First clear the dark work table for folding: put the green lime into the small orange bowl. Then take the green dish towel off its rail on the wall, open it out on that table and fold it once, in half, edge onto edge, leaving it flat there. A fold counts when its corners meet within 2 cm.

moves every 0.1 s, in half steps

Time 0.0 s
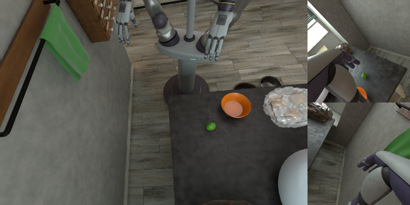C563 R450653429500600500465500406105t516488636i528615637m505616638r482616634 L549652392499600500536501593105t517512636i528385637m506384638r482384634

Li500501500r500501500
L500512490500496500500t500499500m500501500
L500530471500490500500i500502501
L502550451500482500500t500497501i500503501m500503500r500502500
L503566436500474500500t500497501m500501500r500501500
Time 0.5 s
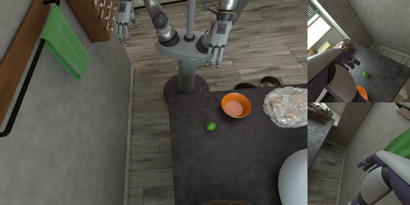C563 R450653429500600500465500406105t516488636i528615637m505616638r482616634 L549660385499600500526500597105t517510636i528388638m506386638r483386634

L504576428500472500500t500496501r500504500
L503580426500472500500t500492501i500502500m500501500r500505500
L505580424498470500500t500497500m500503500r500502500
L503578426498470498500t500499500i500503500m500505500r500503500
L503580424498470498500t500500499i500504500m500505500r500504500
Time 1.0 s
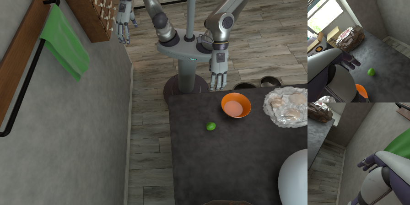C563 R450653429500600500465500406105t516488636i528615637m505616638r482616634 L550681365500600500499500600097t517505637i528392638m505390638r483390634

L503580424498472500500i500502500m500501500
L503580426498472500500t500490501i500504501m500502500r500504500
L503580424498470498500t499498500i500501500m500503500
L503580422498470498500t500497500i500503499m500505500r500504500
L503578424498470500500t500500499i500501499m500505500
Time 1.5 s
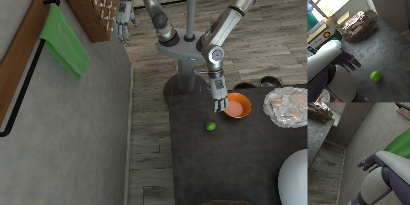C563 R450653429500600500465500406105t516488636i528615637m506616638r482616634 L551702344500600500472500596088t517500637i527396638m506395638r483396634

L503578426500470500500t500497500i500503500m500505500r500504500
L503578424500470498500t500496500m500501500r500504500
L501568434498476498500t500488501i499508501m500503500
L503550453498482500500t500499500i500501500m500503500
L500528471498488500500i500502499
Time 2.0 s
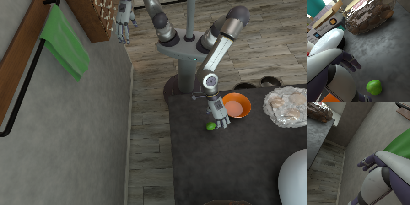C563 R450653429500600500465500406105t516488636i528615637m506616638r482616634 L552719328500600501452499588076t517493637i527401639m506400638r484401634

L500510488t500496500i500501500m500502500
Lt500502500i500500499
Li500501500
Lt500503500i500499500
L500512500i500501500m500501500r500501500
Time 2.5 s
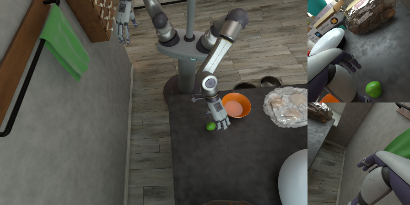C563 R450653429500600500465500406105t516488636i528615637m506616638r482616634 L552720327500600500451500587077t517495637i527401638m505401638r484401634

L500532500t500502500
L500556500t500501500i500501500r500503500
L498572500t500493500i500504500m500503500r500504500
L500578502t500499500i500503500r500502500
L500570502t500497500i500504500m500504500r500503500
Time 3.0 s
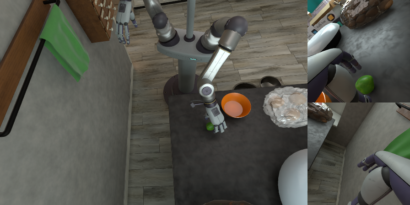C563 R450653429500600500465500406105t516488636i528615637m505616638r482616634 L552737327500600500451500587071t517492637i526405638m505404638r484404634

L500554500t500498500m500501500
L498536500t500490500i500506500m500503500
L500520500t500500499i500501500m500502500
Lt500498500i500502500m500502500
Lt500504500i500498500
hold
Lt500501500i500501500
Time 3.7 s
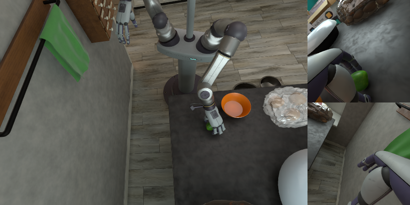C563 R450653429500600500465500406105t516488636i528615637m506616638r482616634 L551743327500600500451500587066t517490637i526408638m505407638r484406634

Lt500496500i500505500m500505500r500505500
Lt500496500
Lt500496500i500505500m500505500r500505500
Lt500497500i500505500m500505500r500505500
Lt500496500i500505500m500505500r500505500
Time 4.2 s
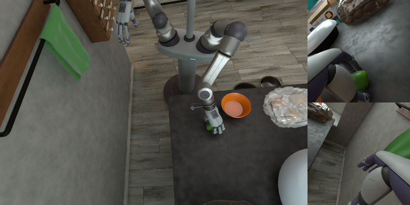C563 R450653429500600500465500406105t516488636i528615637m505616638r482616634 L551743327500600500451500587054t517486637i526415638m505414638r485413634

Li500505500m500505500r500505500
Lt500496500i500505500m500505500r500505500
Lt500496500i500505500m500505500r500505500
Lt500495500i500505500m500505500r500505500
Lt500495500i499505500m500505500r500505500
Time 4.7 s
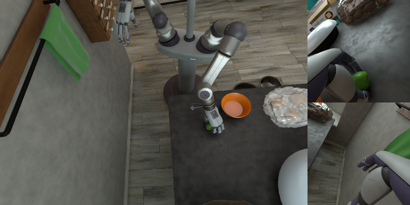C563 R450653429500600500465500406105t516488636i528615637m506616638r482616634 L551743327500600500451500587042t517481637i525422638m505421638r486420634

Lt500499500i500501500m500501500r500505500
Lt500493499i500503499m500501499r501506500
Lt501486497i500506498m500503498
Lt501483496i499509498m500505498
hold
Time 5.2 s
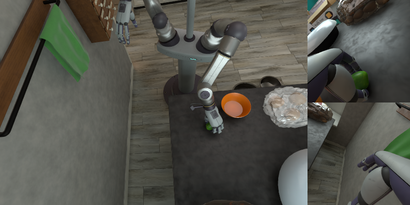C563 R450653429500600500465500406105t516488636i528615637m506616638r482616634 L551743327500600500451500587039t517477636i525422638m506421638r486427634

Lt501485497i499511498m500507498r500501500
hold
hold
L500498500
L500484500
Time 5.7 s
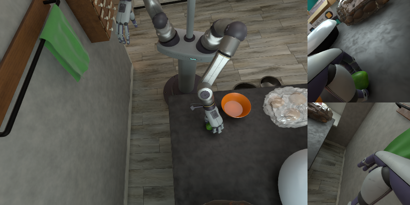C563 R450653429500600500465500406105t516488636i528615637m506616638r482616634 L552743327500600500451500587038t517477636i525423638m506422638r486428634

L502464500
L505442503
L512430508500498500500
L529424521500496500500
L548430533500496500500
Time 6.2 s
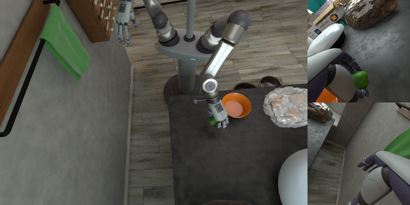C563 R450653429500600500465500406105t516488636i528615637m505616638r482616634 L555728329500600500450500587038t517477636i525423638m506422638r486428634

L564452546500496500500
L574476552500494500500
L581492557
L581500557502496500500
L581506559
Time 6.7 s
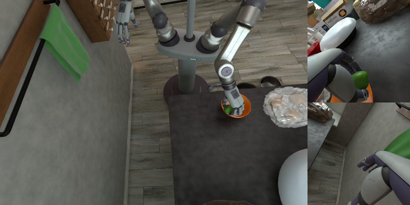C563 R450653429500600500465500406105t516488636i528615637m505616638r482616634 L577722345500600500446500584038t517477636i525423638m506422638r486428634

L577508556500498500500
L564506544500498500500
L543504530
L522502516502498500500
hold
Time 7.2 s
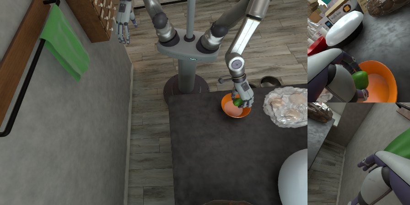C563 R450653429500600500465500406105t516488636i528615637m506616638r482616634 L589723354500600500445500584038t517477636i525423638m506422638r486428634

hold
hold
L498524500
L498550500
L498568500
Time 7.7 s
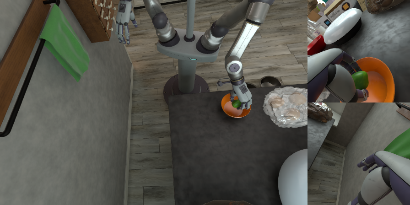C563 R450653429500600500465500406105t516488636i528615637m506616638r482616634 L589730354500600500445500583038t517477636i525423638m505422638r486428634

L498568500
L500552500
L500528500t501489498i499508498m500504499
L500510500t500496500i500503500m500502500
Lt500501500i500499500m500499500r500499500
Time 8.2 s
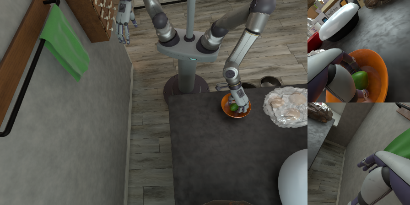C563 R450653429500600500465500406105t516488636i528615637m506616638r482616634 L588740354500600500445500583040t517478637i525423638m505421638r486428634

Lt500501500m500499500r500498500
Lt500501500i500498500m500498500r500497500
Lt500501500i500498500m500498500r500497500
Lt500505500i501493500m500494500r499493500
Lt500507500i501491500m500493500r499488500
Lt500505500i501493500r499488500
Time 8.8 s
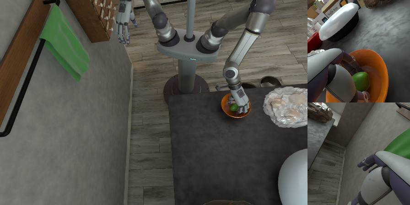C563 R450653429500600500465500406105t516488636i528615637m505616638r482616634 L588740354500600500445500583052t516484637i526415638m506415638r486419634

Lt500501500i500497500
hold
hold
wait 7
L500496498498500500500
L500474498
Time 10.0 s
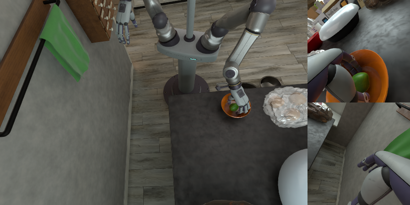C563 R450653429500600500465500406105t516488636i528615637m505616638r482616634 L588739354500600499445500583056t516485637i526412638m506412638r485412634

L500448500
L500420500500500502500
L496402501504498501500t500499500i500501500m500501500r500501500
L481400506512494508500
L462412514521488514500t500497500i500502500m500502500r500502500
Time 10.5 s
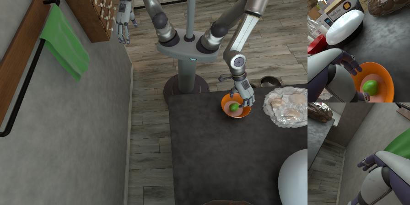C563 R450653429500600500465500406105t516488636i528615637m505616638r482616634 L586716355495600505442493581054t516484637i526413638m506413638r485412634

L441428522529484523500t500496500i500502500r500502500
L421448532538480529500t500499500r500501500
L406460539541482531500m500501500r500501500
L396466541539486531500
L396468541535486532500
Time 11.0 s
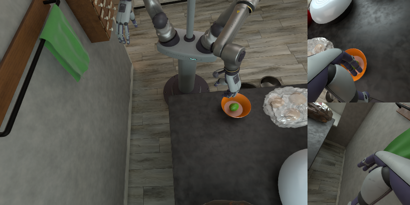C563 R450653429500600500465500406105t516488636i528615637m506616638r482616634 L561702366466588533438453563051t516483637i526415638m505415638r485414634

L396472539533488532500
L396474539531490531500
L394476540531490531500
L393476538529490531500
L391478536526492529500
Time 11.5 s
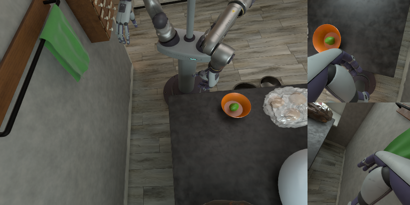C563 R450653429500600500465500406105t516488636i528615637m506616638r482616634 L535695376442566548450425544051t516483637i526415638m505415638r485414634

L391480536524492530500
L393482534522492530500
L391482534523492532500
L388484533521490533500
L388488531521490533500
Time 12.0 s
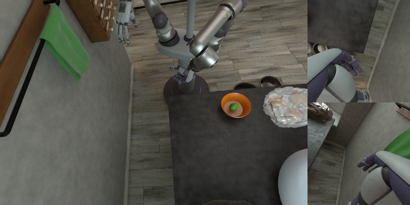C563 R450653429500600500465500406105t516488636i528615637m506616638r482616634 L504687386424536554473407524051t516483637i526415638m506415638r485414634

L387492529521490533500
L385498527521490534500
L385504525519488535500
L382510524520486537500
L380512522520486537500
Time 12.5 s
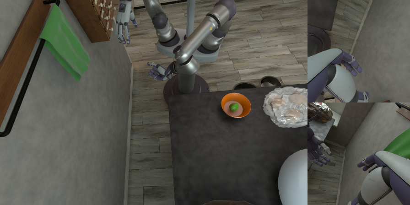C563 R450653429500600500465500406105t516488636i528615637m505616638r482616634 L469684394413496549507400504051t516483637i526415638m505415638r485414634

L379514516520484539500
L378514514520482541500
L380516510521480543500
L380516504521478545500
L385516499521474545500
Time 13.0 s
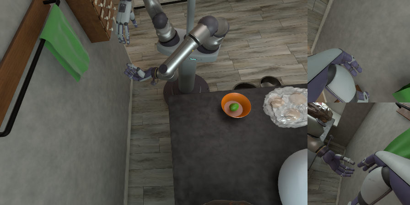C563 R450653429500600500465500406105t516488636i528615637m505616638r482616634 L439684397416457533543410492051t516483637i526415638m505415638r485414634

L391516493521470545500
L401512485521468543500
L412504477522468540500
L423492473522466538500
L433484471522464536500
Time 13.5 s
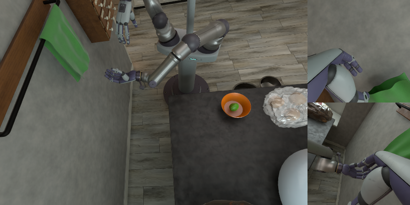C563 R450653429500600500465500406105t516488636i528615637m506616638r482616634 L412681390438421497579438496051t516483637i526415638m505415638r485414634

L451484471520468531500
L467488478517478521500
L481496487510486510500
hold
hold
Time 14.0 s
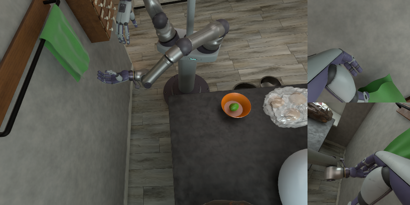C563 R450653429500600500465500406105t516488636i528615637m505616638r482616634 L406678385451415481586450503051t516483637i526415638m506415638r485414634

hold
L492480502t500499500i500501500m500501500r500501500
L484454501500502500500t500497500i500503500r500503500
L476430505t500498500m500503500r500502500
L471420506t500497500m500502500r500504500
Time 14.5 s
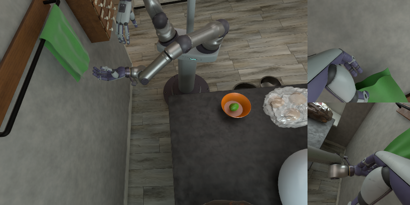C563 R450653429500600500465500406105t516488636i528615637m506616638r482616634 L403667386451415481586450502047t516481637i525417638m506417638r485416634

L475424505t501492499i500505499m500503499
L480438502500500500500t500496500i500503500m500503500r500503500
L485450499i500503500m500502500r500502500
L488458500r500502500
L492466500t500498500i500502500
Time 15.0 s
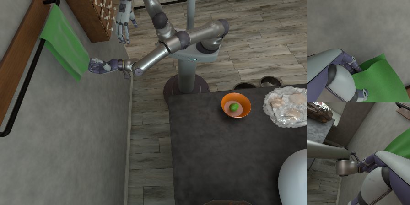C563 R450653429500600500465500406105t516488636i528615637m505616638r482616634 L398651386451415481587450502039t517476637i525421638m505420638r486420634

L494478499t500493499i500504499m500502499
L496490499t500499500i500500499m500502500
Lt500502500i500499500m500501500
L500500500
hold
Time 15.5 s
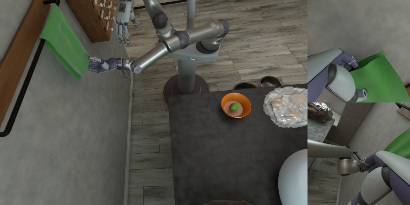C563 R450653429500600500465500406105t516488636i528615637m506616638r482616634 L397649386451415481586450502038t517476637i525422638m506421638r486421634

Lt500498500i500502500m500502500r500503500
Lt500496500i500505500m500505500r500505500
Lr500505500
Lt500496500i500504500m500505500r500505500
Lt500497500i500505500m500505500r500505500
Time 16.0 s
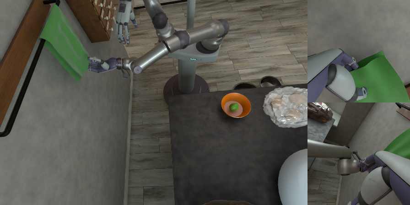C563 R450653429500600500465500406105t516488636i528615637m506616638r482616634 L397649386451415481586450502028t517471637i524427638m505427638r486427634

Lt500497500r500505500
Lt500497500i500505500m500505500r500505500
Lt500496500i500505500m500505500r500505500
Li500505500r500505500
Lt499496500i500505500m500505500r500505500
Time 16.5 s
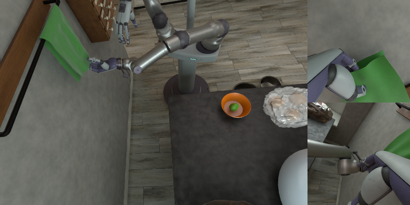C563 R450653429500600500465500406105t516488636i528615637m506616638r482616634 L397649386451415481586450502016t517467637i524435638m506434638r487435634

Lt499496500i500505500m500505500r500505500
Lt500496500i500505500r500505500
Lt500496500i500505500m500505500r500505500
Lt500496500i500505500m500505500r500505500
Lt500496500i500505500m500505500r500505500
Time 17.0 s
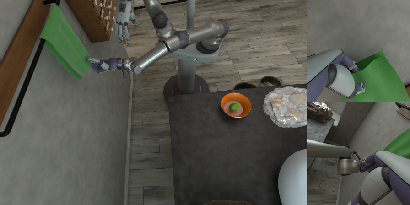C563 R450653429500600500465500406105t516488636i528615637m505616638r482616634 L397649386451415481586450502002t517461637i523442638m506442638r488443634

Lt500495500i500505500m500505500r500505500
Lt500495500i500505499m500505500r500504500
Lt500494500m500505500
Lt501492498i500506498m500502499
Lt502478492i499514495m500507496
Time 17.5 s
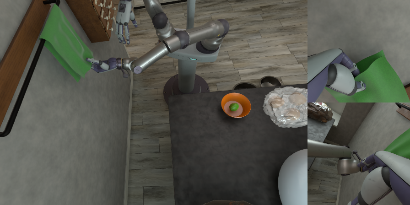C563 R450653429500600500465500406105t516488636i528615637m506616638r482616634 L397649386451415481586450502000t516460638i523444639m506445639r488447634

Lt504465484i498522490m500511493
Lt505461482i498524489m500513493
hold
hold
hold
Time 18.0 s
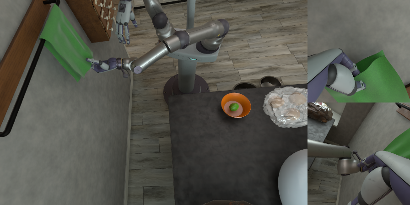C563 R450653429500600500465500406105t516488636i528615637m506616638r482616634 L397649386451415481586450502000t516459638i523444638m505445639r488447634

hold
hold
hold
L514510499498504490500
L533522500496506478500
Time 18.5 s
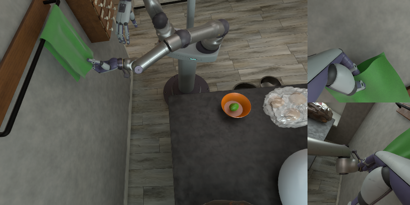C563 R450653429500600500465500406105t516488636i528615637m505616638r482616634 L399651386447417483584446501000t516459638i523444638m506445639r488447634

L550532496494510469500
L559540498492512461500
L567542497491514455500
L567542497491514455500
L564542495493512455500
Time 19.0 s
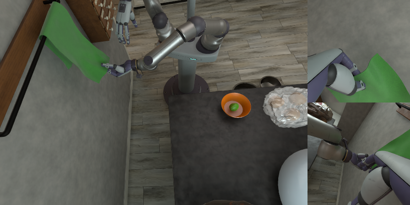C563 R450653429500600500465500406105t516488636i528615637m505616638r482616634 L415663386419442496558419498000t516459638i523444638m505445639r488447634

L560540496493510455500
L558536496492508453500
L554532495494504452500t505462481
L548528496494502452500
L544526495494500452500
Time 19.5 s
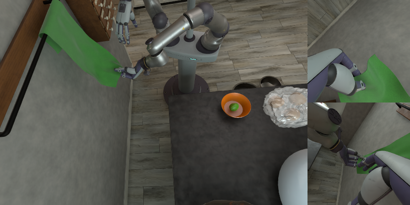C563 R450653429500600500465500406105t516488636i528615637m506616638r482616634 L429674386402481503519402501000t516459638i523445638m505446638r488447634

L540522496494498452500
L536520495496494452500
L532518496496492452500
L529516494494490452500
L529518492494490452500
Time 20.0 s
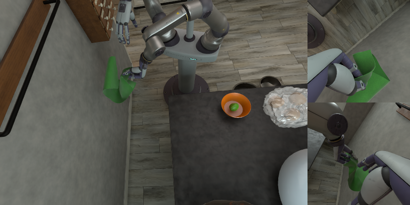C563 R450653429500600500465500406105t516488636i528615637m506616638r482616634 L438681384402520499479402505000t516459638i523445638m505446638r488447634

L529522490495490454500
L531530482495488454500
L533536471493488455500
L536548456492490459500
L540556445491492465500
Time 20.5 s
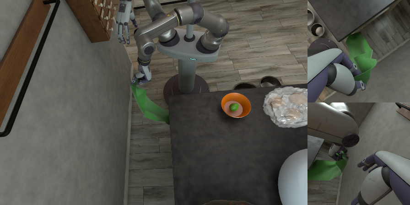C563 R450653429500600500465500406105t516488636i528615637m505616638r482616634 L449693375421560487439421507000t516460638i523445638m506447638r488447634

L538562437493494473500
L536562434492496481500
L534564428491498485500
L535562430491498487500
L535562430491498487500
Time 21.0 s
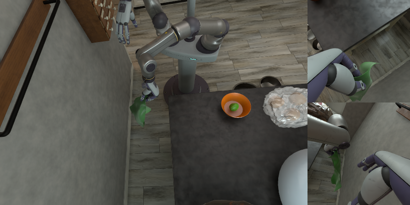C563 R450653429500600500465500406105t516488636i528615637m505616638r482616634 L458709358431570481428432510000t516460638i523445638m505447637r488447634

L535562430491498487500
L535562430491496487500
L535564430491496487500
L535564430491498487500
L534560434491498487500
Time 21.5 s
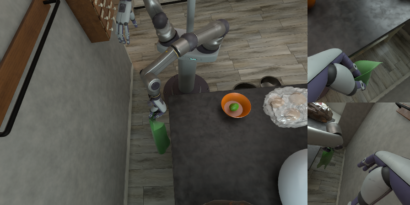C563 R450653429500600500465500406105t516488636i528615637m506616638r482616634 L469728337442577474419443513000t516460638i523446638m505447637r488447634

L526548448494498491500
L517532464494498493500
L510516480
hold
hold
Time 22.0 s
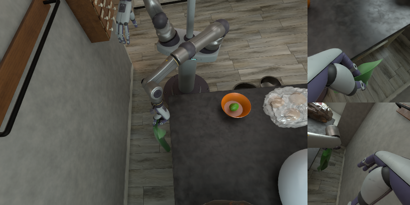C563 R450653429500600500465500406105t516488636i528615637m505616638r482616634 L473734330445578471416447514000t516460638i523446638m505447637r488447634

hold
hold
hold
L498498500
hold
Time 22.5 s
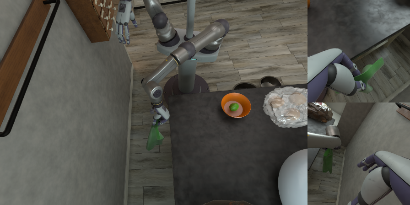C563 R450653429500600500465500406105t516488636i528615637m505616638r482616634 L473734330445578471417447514000t516460638i523446638m505447637r488447634

hold
hold
hold
hold
hold
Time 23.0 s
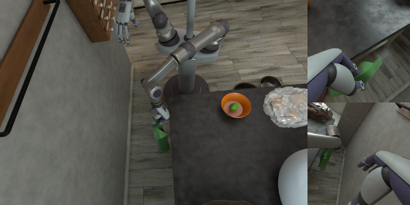C563 R450653429500600500465500406105t516488636i528615637m506616638r482616634 L473734330445578471416447514000t516460638i523446638m505447637r488447634

hold
hold
hold
hold
hold
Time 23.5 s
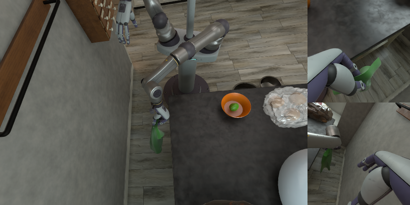C563 R450653429500600500465500406105t516488636i528615637m506616638r482616634 L473734330445578471416447514000t516460638i523446638m505447637r488447634

hold
hold
hold
hold
hold
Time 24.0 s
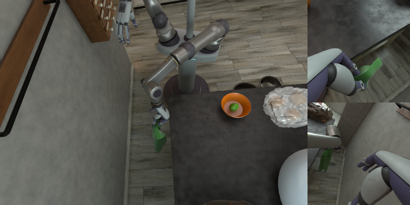C563 R450653429500600500465500406105t516488636i528615637m505616638r482616634 L473734330445578471416447514000t516460638i523446638m505447637r488447634

hold
hold
hold
hold
hold
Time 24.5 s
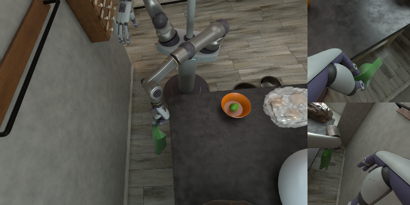C563 R450653429500600500465500406105t516488636i528615637m505616638r482616634 L473734330445578471416447514000t516460638i523446638m505447637r488447634

hold
hold
hold
hold
hold
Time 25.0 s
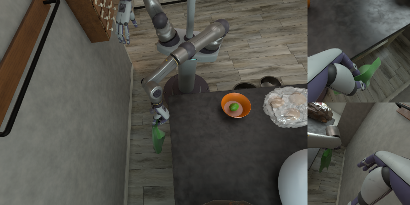C563 R450653429500600500465500406105t516488636i528615637m505616638r482616634 L473734330445578471416447514000t516460638i523446638m505447637r488447634

hold
hold
hold
hold
hold
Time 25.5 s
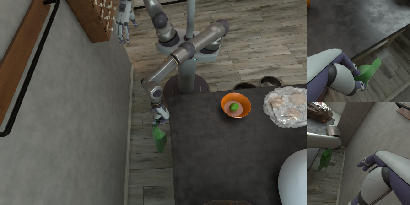C563 R450653429500600500465500406105t516488636i528615637m505616638r482616634 L473734330445578471416447514000t516460638i523446638m505447637r488447634

hold
hold
hold
hold
hold
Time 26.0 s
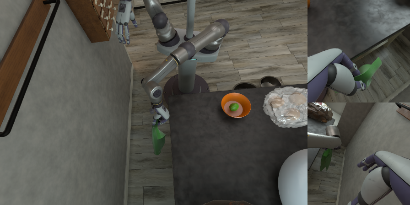C563 R450653429500600500465500406105t516488636i528615637m505616638r482616634 L473734330445578471416447514000t516460638i523446638m505447637r488447634

hold
hold
hold
hold
L516502497504502499500
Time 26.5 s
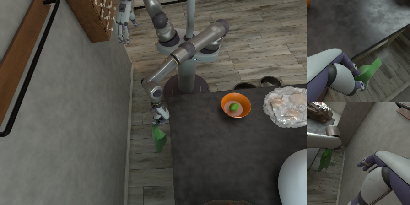C563 R450653429500600500465500406105t516488636i528615637m505616638r482616634 L473734330445578471416447514000t516460638i523446638m505447637r488447634

L533504493507504496500
L551506488511508496500
L563508487515510495500
L570510484517508494500
L569508486515508493500
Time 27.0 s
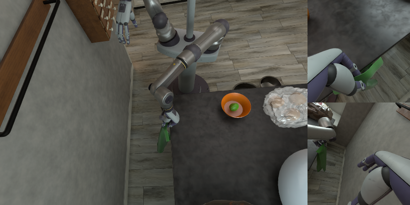C563 R450653429500600500465500406105t516488636i528615637m505616638r482616634 L488736327447584485415449513000t516460638i523446638m505447637r488447634

L569508486511508494500
L569504488507506493500
L569504488504502491500
L567502489500500492500
L571502488498500492500
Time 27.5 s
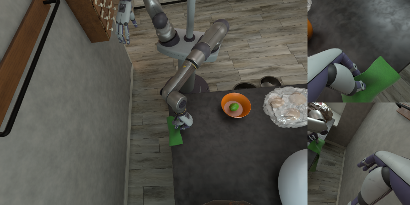C563 R450653429500600500465500406105t516488636i528615637m505616638r482616634 L507737324453588490412454514000t516460638i523446638m505447637r488447634

L571500490498500492500
L571500490498500492500
L573500487499500494500
L573500487501500494500
L569500488
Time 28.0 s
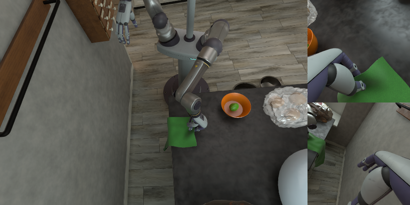C563 R450653429500600500465500406105t516488636i528615637m505616638r482616634 L525738321457590490410459515000t516460638i523446638m505448637r488447634

L555500491499500496500
L540500494
L520500498
hold
hold
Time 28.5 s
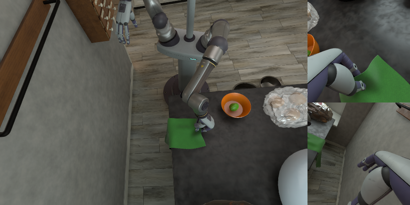C563 R450653429500600500465500406105t516488636i528615637m506616638r482616634 L534738320459591489409461515000t516460638i523446638m506448637r488447634

hold
hold
hold
hold
hold
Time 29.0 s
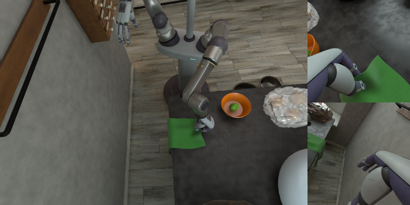C563 R450653429500600500465500406105t516488636i528615637m505616638r482616634 L534738320459591489409461515000t516460638i523446638m505448637r488447634

hold
hold
hold
hold
hold
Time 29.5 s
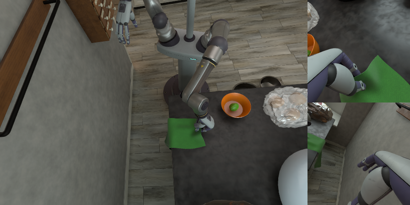C563 R450653429500600500465500406105t516488636i528615637m506616638r482616634 L534738320459591489409461515000t516460638i523446638m505448637r488447634

hold
hold
hold
hold
hold
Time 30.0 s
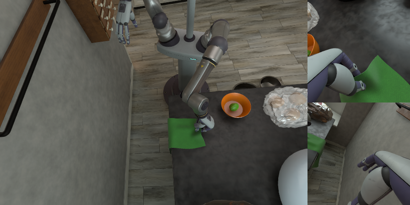C563 R450653429500600500465500406105t516488636i528615637m505616638r482616634 L534738320459591489409461515000t516460638i523446638m506448637r488447634

hold
hold
hold
hold
hold
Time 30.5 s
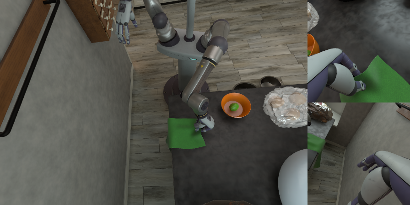C563 R450653429500600500465500406105t516488636i528615637m506616638r482616634 L534738320459591489409461515000t516460638i523446638m505448637r488447634

hold
hold
hold
hold
hold
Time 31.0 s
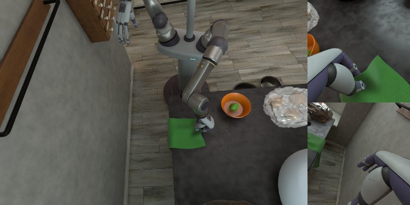C563 R450653429500600500465500406105t516488636i528615637m505616638r482616634 L534738320459591489409461515000t516460638i523446638m505448637r488447634

hold
hold
hold
hold
hold
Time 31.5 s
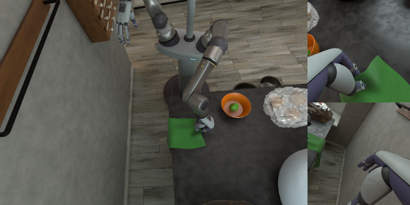C563 R450653429500600500465500406105t516488636i528615637m505616638r482616634 L534738320459591489409461515000t516460638i523446638m505448637r488447634

hold
hold
hold
hold
hold
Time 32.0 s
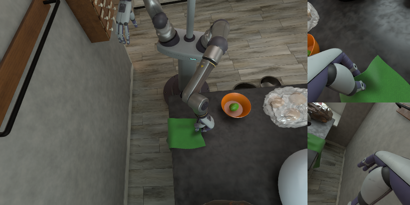C563 R450653429500600500465500406105t516488636i528615637m506616638r482616634 L534738320459591489409461515000t516460638i523446638m505448637r488447634

hold
L524500495500500498500
L551500490499498496500
L579500486499498496500
L595500485499498496500
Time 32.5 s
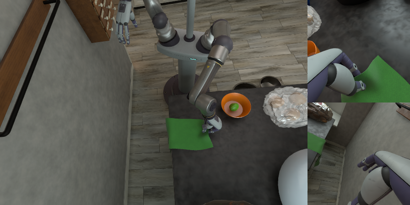C563 R450653429500600500465500406105t516488636i528615637m506616638r482616634 L547738318461591489408463514000t516460638i523446638m505448637r488447634

L605500483499498494500
L605500483499498494500
L603500483499498494500
L605500483499498494500
L603500483499496494500
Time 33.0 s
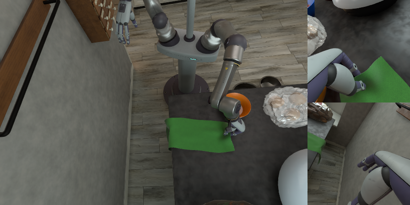C563 R450653429500600500465500406105t516488636i528615637m505616638r482616634 L575738313466593487406468512000t516460638i523446638m505448637r488447634

L605500483499496494500
L603500483499498494500
L601500484498498492500
L596502483498498492500
L596504483498498490500
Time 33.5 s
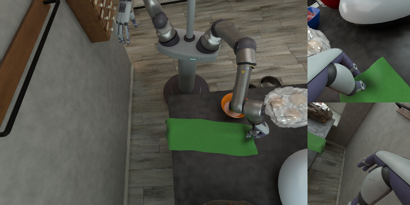C563 R450653429500600500465500406105t516488636i528615637m506616638r482616634 L603738308472595486404473510000t516460638i523446638m506448637r488447634

L593502485498498488500
L587502487499498486500
L583504485499498484500
L577506487498498482500
L561504490497498484500
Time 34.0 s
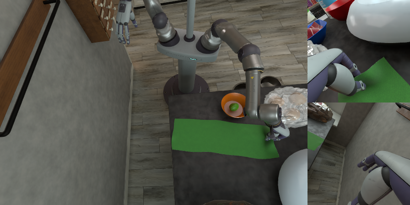C563 R450653429500600500465500406105t516488636i528615637m506616638r482616634 L626739305486598484401487509000t516460638i523446638m505448637r488447634

L541504492498500488500
L520500496498500492500
L506502499
hold
hold
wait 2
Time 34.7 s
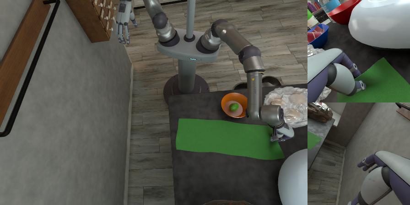C563 R450653429500600500465500406105t516488636i528615637m506616638r482616634 L630740304490598483401492509000t516460638i523446638m505448637r488447634

L496496501500502512500
L492492502501502524500
L488486502499502537500
L478480502498504543500
L462464506498502543500
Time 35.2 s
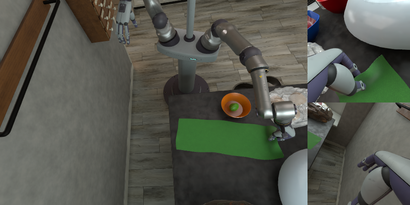C563 R450653429500600500465500406105t516488636i528615637m505616638r482616634 L626736304466593483406467511000t516460638i523446638m506448637r488447634

L444456507499500537500
L423464511504502528500
L405478513506504519500
L395490513507504513500
L393496513508502509500
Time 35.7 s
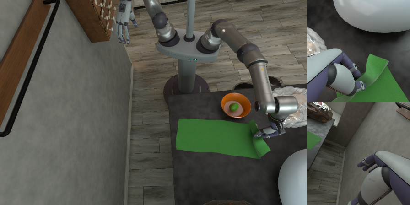C563 R450653429500600500465500406105t516488636i528615637m506616638r482616634 L604728307445582486417446512000t516460638i523446638m505447637r488447634

L389498514507502505500
L389498514505502503500
L391498514
L389502514
L389500516
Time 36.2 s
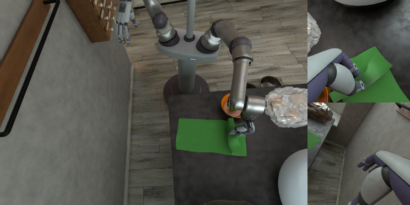C563 R450653429500600500465500406105t516488636i528615637m506616638r482616634 L573728311442581490418443510000t516460638i523446638m506447637r488447634

L391500514
L391500514
L393502513
L415500513
L440500508
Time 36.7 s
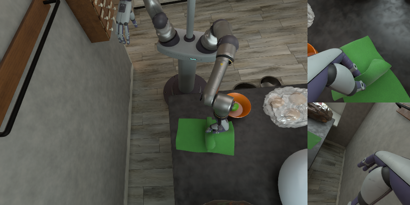C563 R450653429500600500465500406105t516488636i528615637m506616638r482616634 L545728315442581490418443510000t516460638i523446638m506447637r488447634

L472500504
L490502502
hold
hold
hold
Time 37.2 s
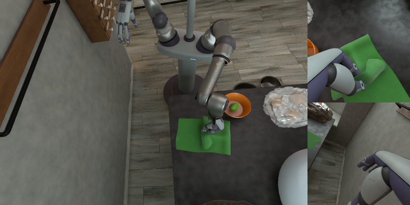C563 R450653429500600500465500406105t516488636i528615637m506616638r482616634 L541728316442581490419443510000t516460638i523446638m506447637r488447634

hold
hold
L502500500
hold
hold
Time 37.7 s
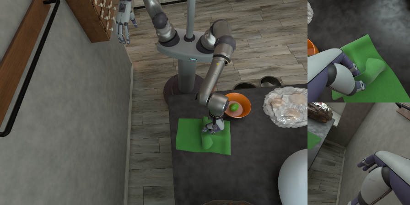C563 R450653429500600500465500406105t516488636i528615637m505616638r482616634 L542728315442581490419443510000t516460638i523446638m506447637r488447634

hold
hold
hold
hold
hold
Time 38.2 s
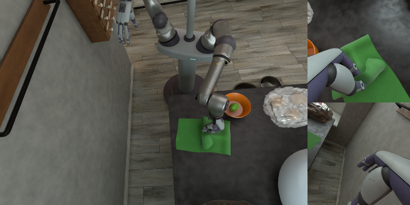C563 R450653429500600500465500406105t516488636i528615637m506616638r482616634 L542728315442581490419443510000t516460638i523446638m505447637r488447634

hold
hold
hold
hold
hold
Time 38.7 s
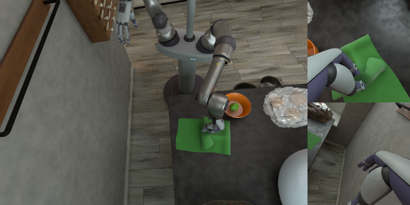C563 R450653429500600500465500406105t516488636i528615637m505616638r482616634 L542728315442581490419443510000t516460638i523446638m506447637r488447634

hold
hold
hold
L485510497499502496500
L466520495498502492500
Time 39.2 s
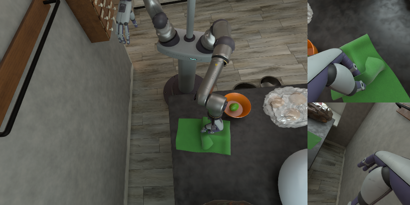C563 R450653429500600500465500406105t516488636i528615637m505616638r482616634 L540730315443582490418444511000t516460638i523446638m505447637r488447634

L450532496498500488500
L446536497497500486500
L449540500497500486500
L458536502497500486500
L468528502498500488500
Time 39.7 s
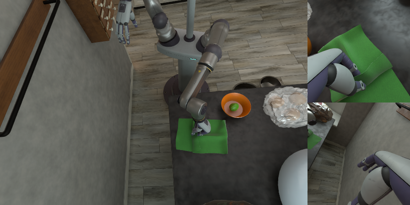C563 R450653429500600500465500406105t516488636i528615637m506616638r482616634 L527740315454588489411455512000t516460638i523446638m505447637r488447634

L478520502498500492500
L490510500
hold
hold
hold
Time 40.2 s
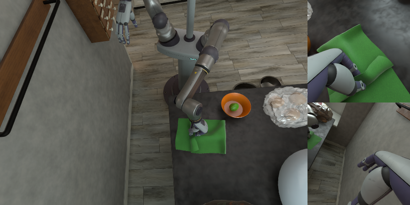C563 R450653429500600500465500406105t516488636i528615637m505616638r482616634 L525741315456589488410457512000t516460638i523446638m505448637r488447634

L500502500
hold
hold
hold
hold
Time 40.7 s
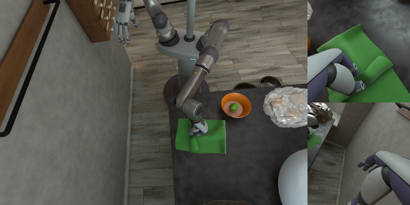C563 R450653429500600500465500406105t516488636i528615637m506616638r482616634 L525741315456589488410457512000t516460638i523446638m505448637r488447634

hold
hold
hold
L494502501
L489502504
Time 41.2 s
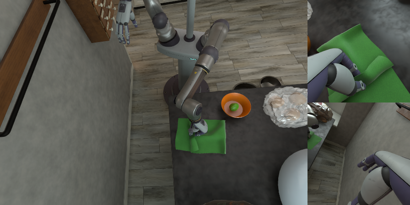C563 R450653429500600500465500406105t516488636i528615637m506616638r482616634 L525741315456589488410457512000t516460638i523446638m506448637r488447634

L481500506502500500500
L477500507
L479502506
L485500505
hold
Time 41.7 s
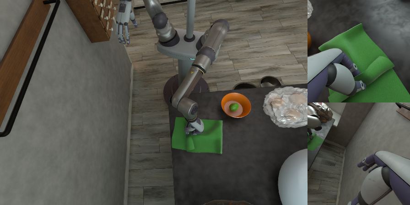C563 R450653429500600500465500406105t516488636i528615637m505616638r482616634 L520741317456589489410457512000t516460638i523446638m506448637r488447634

hold
hold
hold
hold
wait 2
L500492500
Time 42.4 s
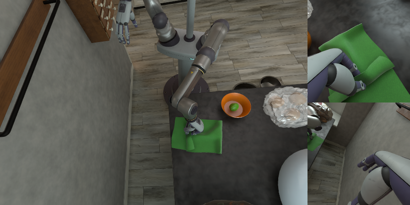C563 R450653429500600500465500406105t516488636i528615637m506616638r482616634 L520741317456589489410457512000t516460638i523446638m506448637r488447634

L498484500500500498500
L495476503
L491476506498502500500
L485486507
L477498509
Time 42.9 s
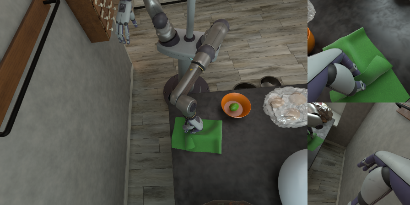C563 R450653429500600500465500406105t516488636i528615637m505616638r482616634 L519736318456589488410458513000t516460638i523446638m505448637r488447634

L479504508
L487502507
hold
hold
hold
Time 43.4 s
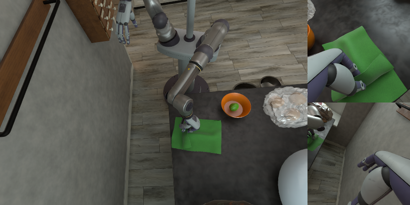C563 R450653429500600500465500406105t516488636i528615637m505616638r482616634 L515737319456589488410458513000t516460638i523446638m505448637r488447634

L498500500
hold
hold
hold
hold
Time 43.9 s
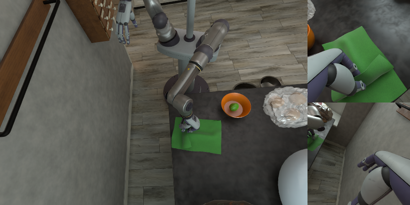C563 R450653429500600500465500406105t516488636i528615637m506616638r482616634 L515737319456589488410458513000t516460638i523446638m506448637r488447634

L502506500
L502512502
L504516501502502500500
L504514501t505461482
Lt504471488i499513494m500503497r500496500
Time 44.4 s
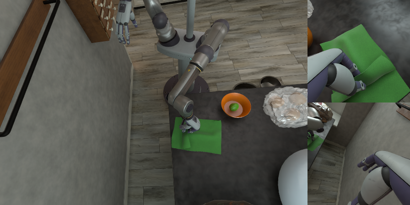C563 R450653429500600500465500406105t516488636i528615637m506616638r482616634 L516740320456589490410458514000t516460638i523446638m506447637r488447634

Lt502491496i500497499m500492500r499489501
L500500500t501505499i501487501m500485501r499486501
Lt500508499i501485500m500484501r499491499
Lt500512500i501487499r499492499
Lt500506500i501495499m500496500
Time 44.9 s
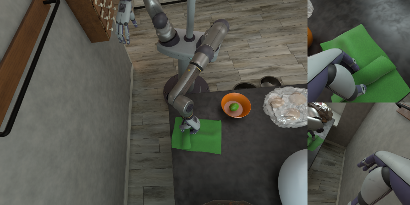C563 R450653429500600500465500406105t516488636i528615637m506616638r482616634 L516740320456589490410458514018t516466636i524431638m505430638r487433634

hold
Lt500499501
hold
L500500500500500498500
L496500501496498491500
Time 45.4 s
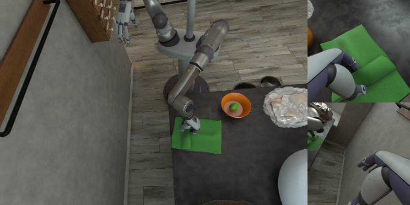C563 R450653429500600500465500406105t516488636i528615637m506616638r482616634 L516740319458590489410459514020t517467637i524430637m506430638r487430634

L492500502494498483500
L490502502493500477500
L488502502491498473500
L478502504487498478500
L467502507487498486500
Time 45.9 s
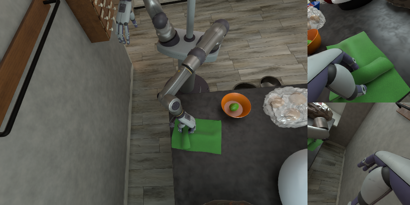C563 R450653429500600500465500406105t516488636i528615637m506616638r482616634 L512740320476595480403479515020t517467637i524430637m505430638r486430634

L471500506488498492500
L476500505491498494500
hold
hold
L500500500
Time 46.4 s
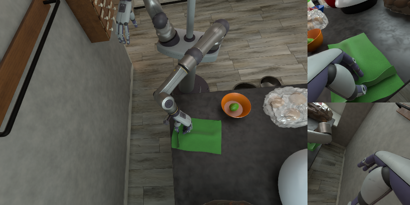C563 R450653429500600500465500406105t516488636i528615637m506616638r482616634 L509740321480595475403483514020t517467637i524430637m506430638r486430634

hold
hold
hold
hold
hold
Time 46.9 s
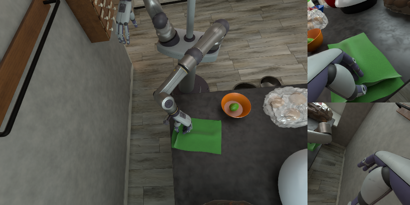C563 R450653429500600500465500406105t516488636i528615637m505616638r482616634 L509741321480595475403483514020t517467637i524430637m506430638r486430634

hold
hold
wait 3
L490500502498500500500
L478500504494500501500
L467500507492498502500
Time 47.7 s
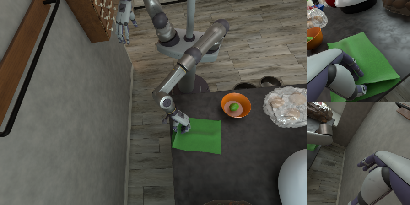C563 R450653429500600500465500406105t516488636i528615637m505616638r482616634 L505740321479594473403483515020t517467637i524430637m505430638r486430634

L461498508490498502500t500502500i500499501m500498500r500498500
L459484508491500508500
L461464508495500517500t500503500i500498500m500498500r500498500
L474446503503500526500t500504500i500497500m500497500r500496500
L487432505508500529500t500501500i500499500m500499500r500499500
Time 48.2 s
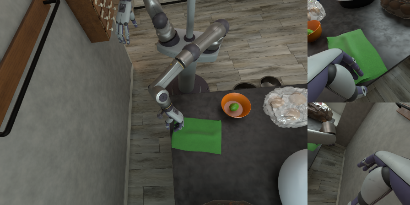C563 R450653429500600500465500406105t516488636i528615637m505616638r482616634 L496734323469590469405472515025t516470637i524428638m506427638r486427634

L499420515509500527500t500506500i501494500m500494500r499494500
L501414526508502521500t500501500i500499500m500499500r500499500
L508416537504502511500t500507500i501494500m500494500r499494500
L511422547503502505500t500501500i500499500m500499500r500499500
L512438540t500506500i501494500m500494500r499494500
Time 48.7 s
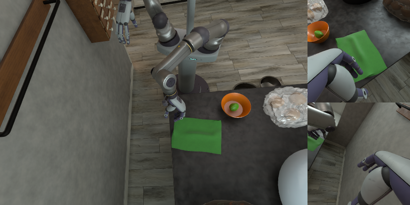C563 R450653429500600500465500406105t516488636i528615637m505616638r482616634 L497710332454585474411456514037t516475637i525422638m505422638r486421634

L508456529500500500500t500507500i501493500m500493500r499493500
L503480516
hold
hold
hold
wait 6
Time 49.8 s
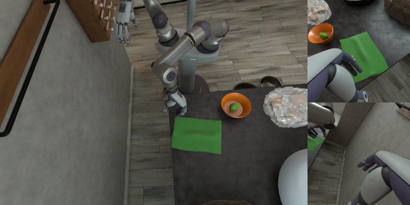C563 R450653429500600500465500406105t516488636i528615637m505616638r482616634 L497706335454585474411456514050t516482637i526415638m505415638r485414634

hold
hold
hold
hold
hold
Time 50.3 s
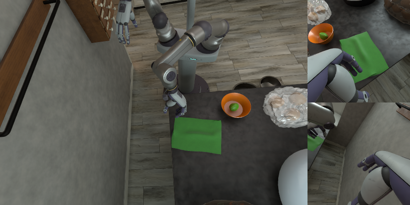C563 R450653429500600500465500406105t516488636i528615637m505616638r482616634 L497706335454585474411456514050t516482637i526415638m505415638r485414634

hold
hold
hold
hold
hold
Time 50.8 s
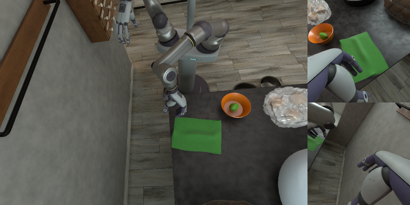C563 R450653429500600500465500406105t516488636i528615637m506616638r482616634 L497706335454585474411456514050t516482637i526415638m505415638r485414634

done
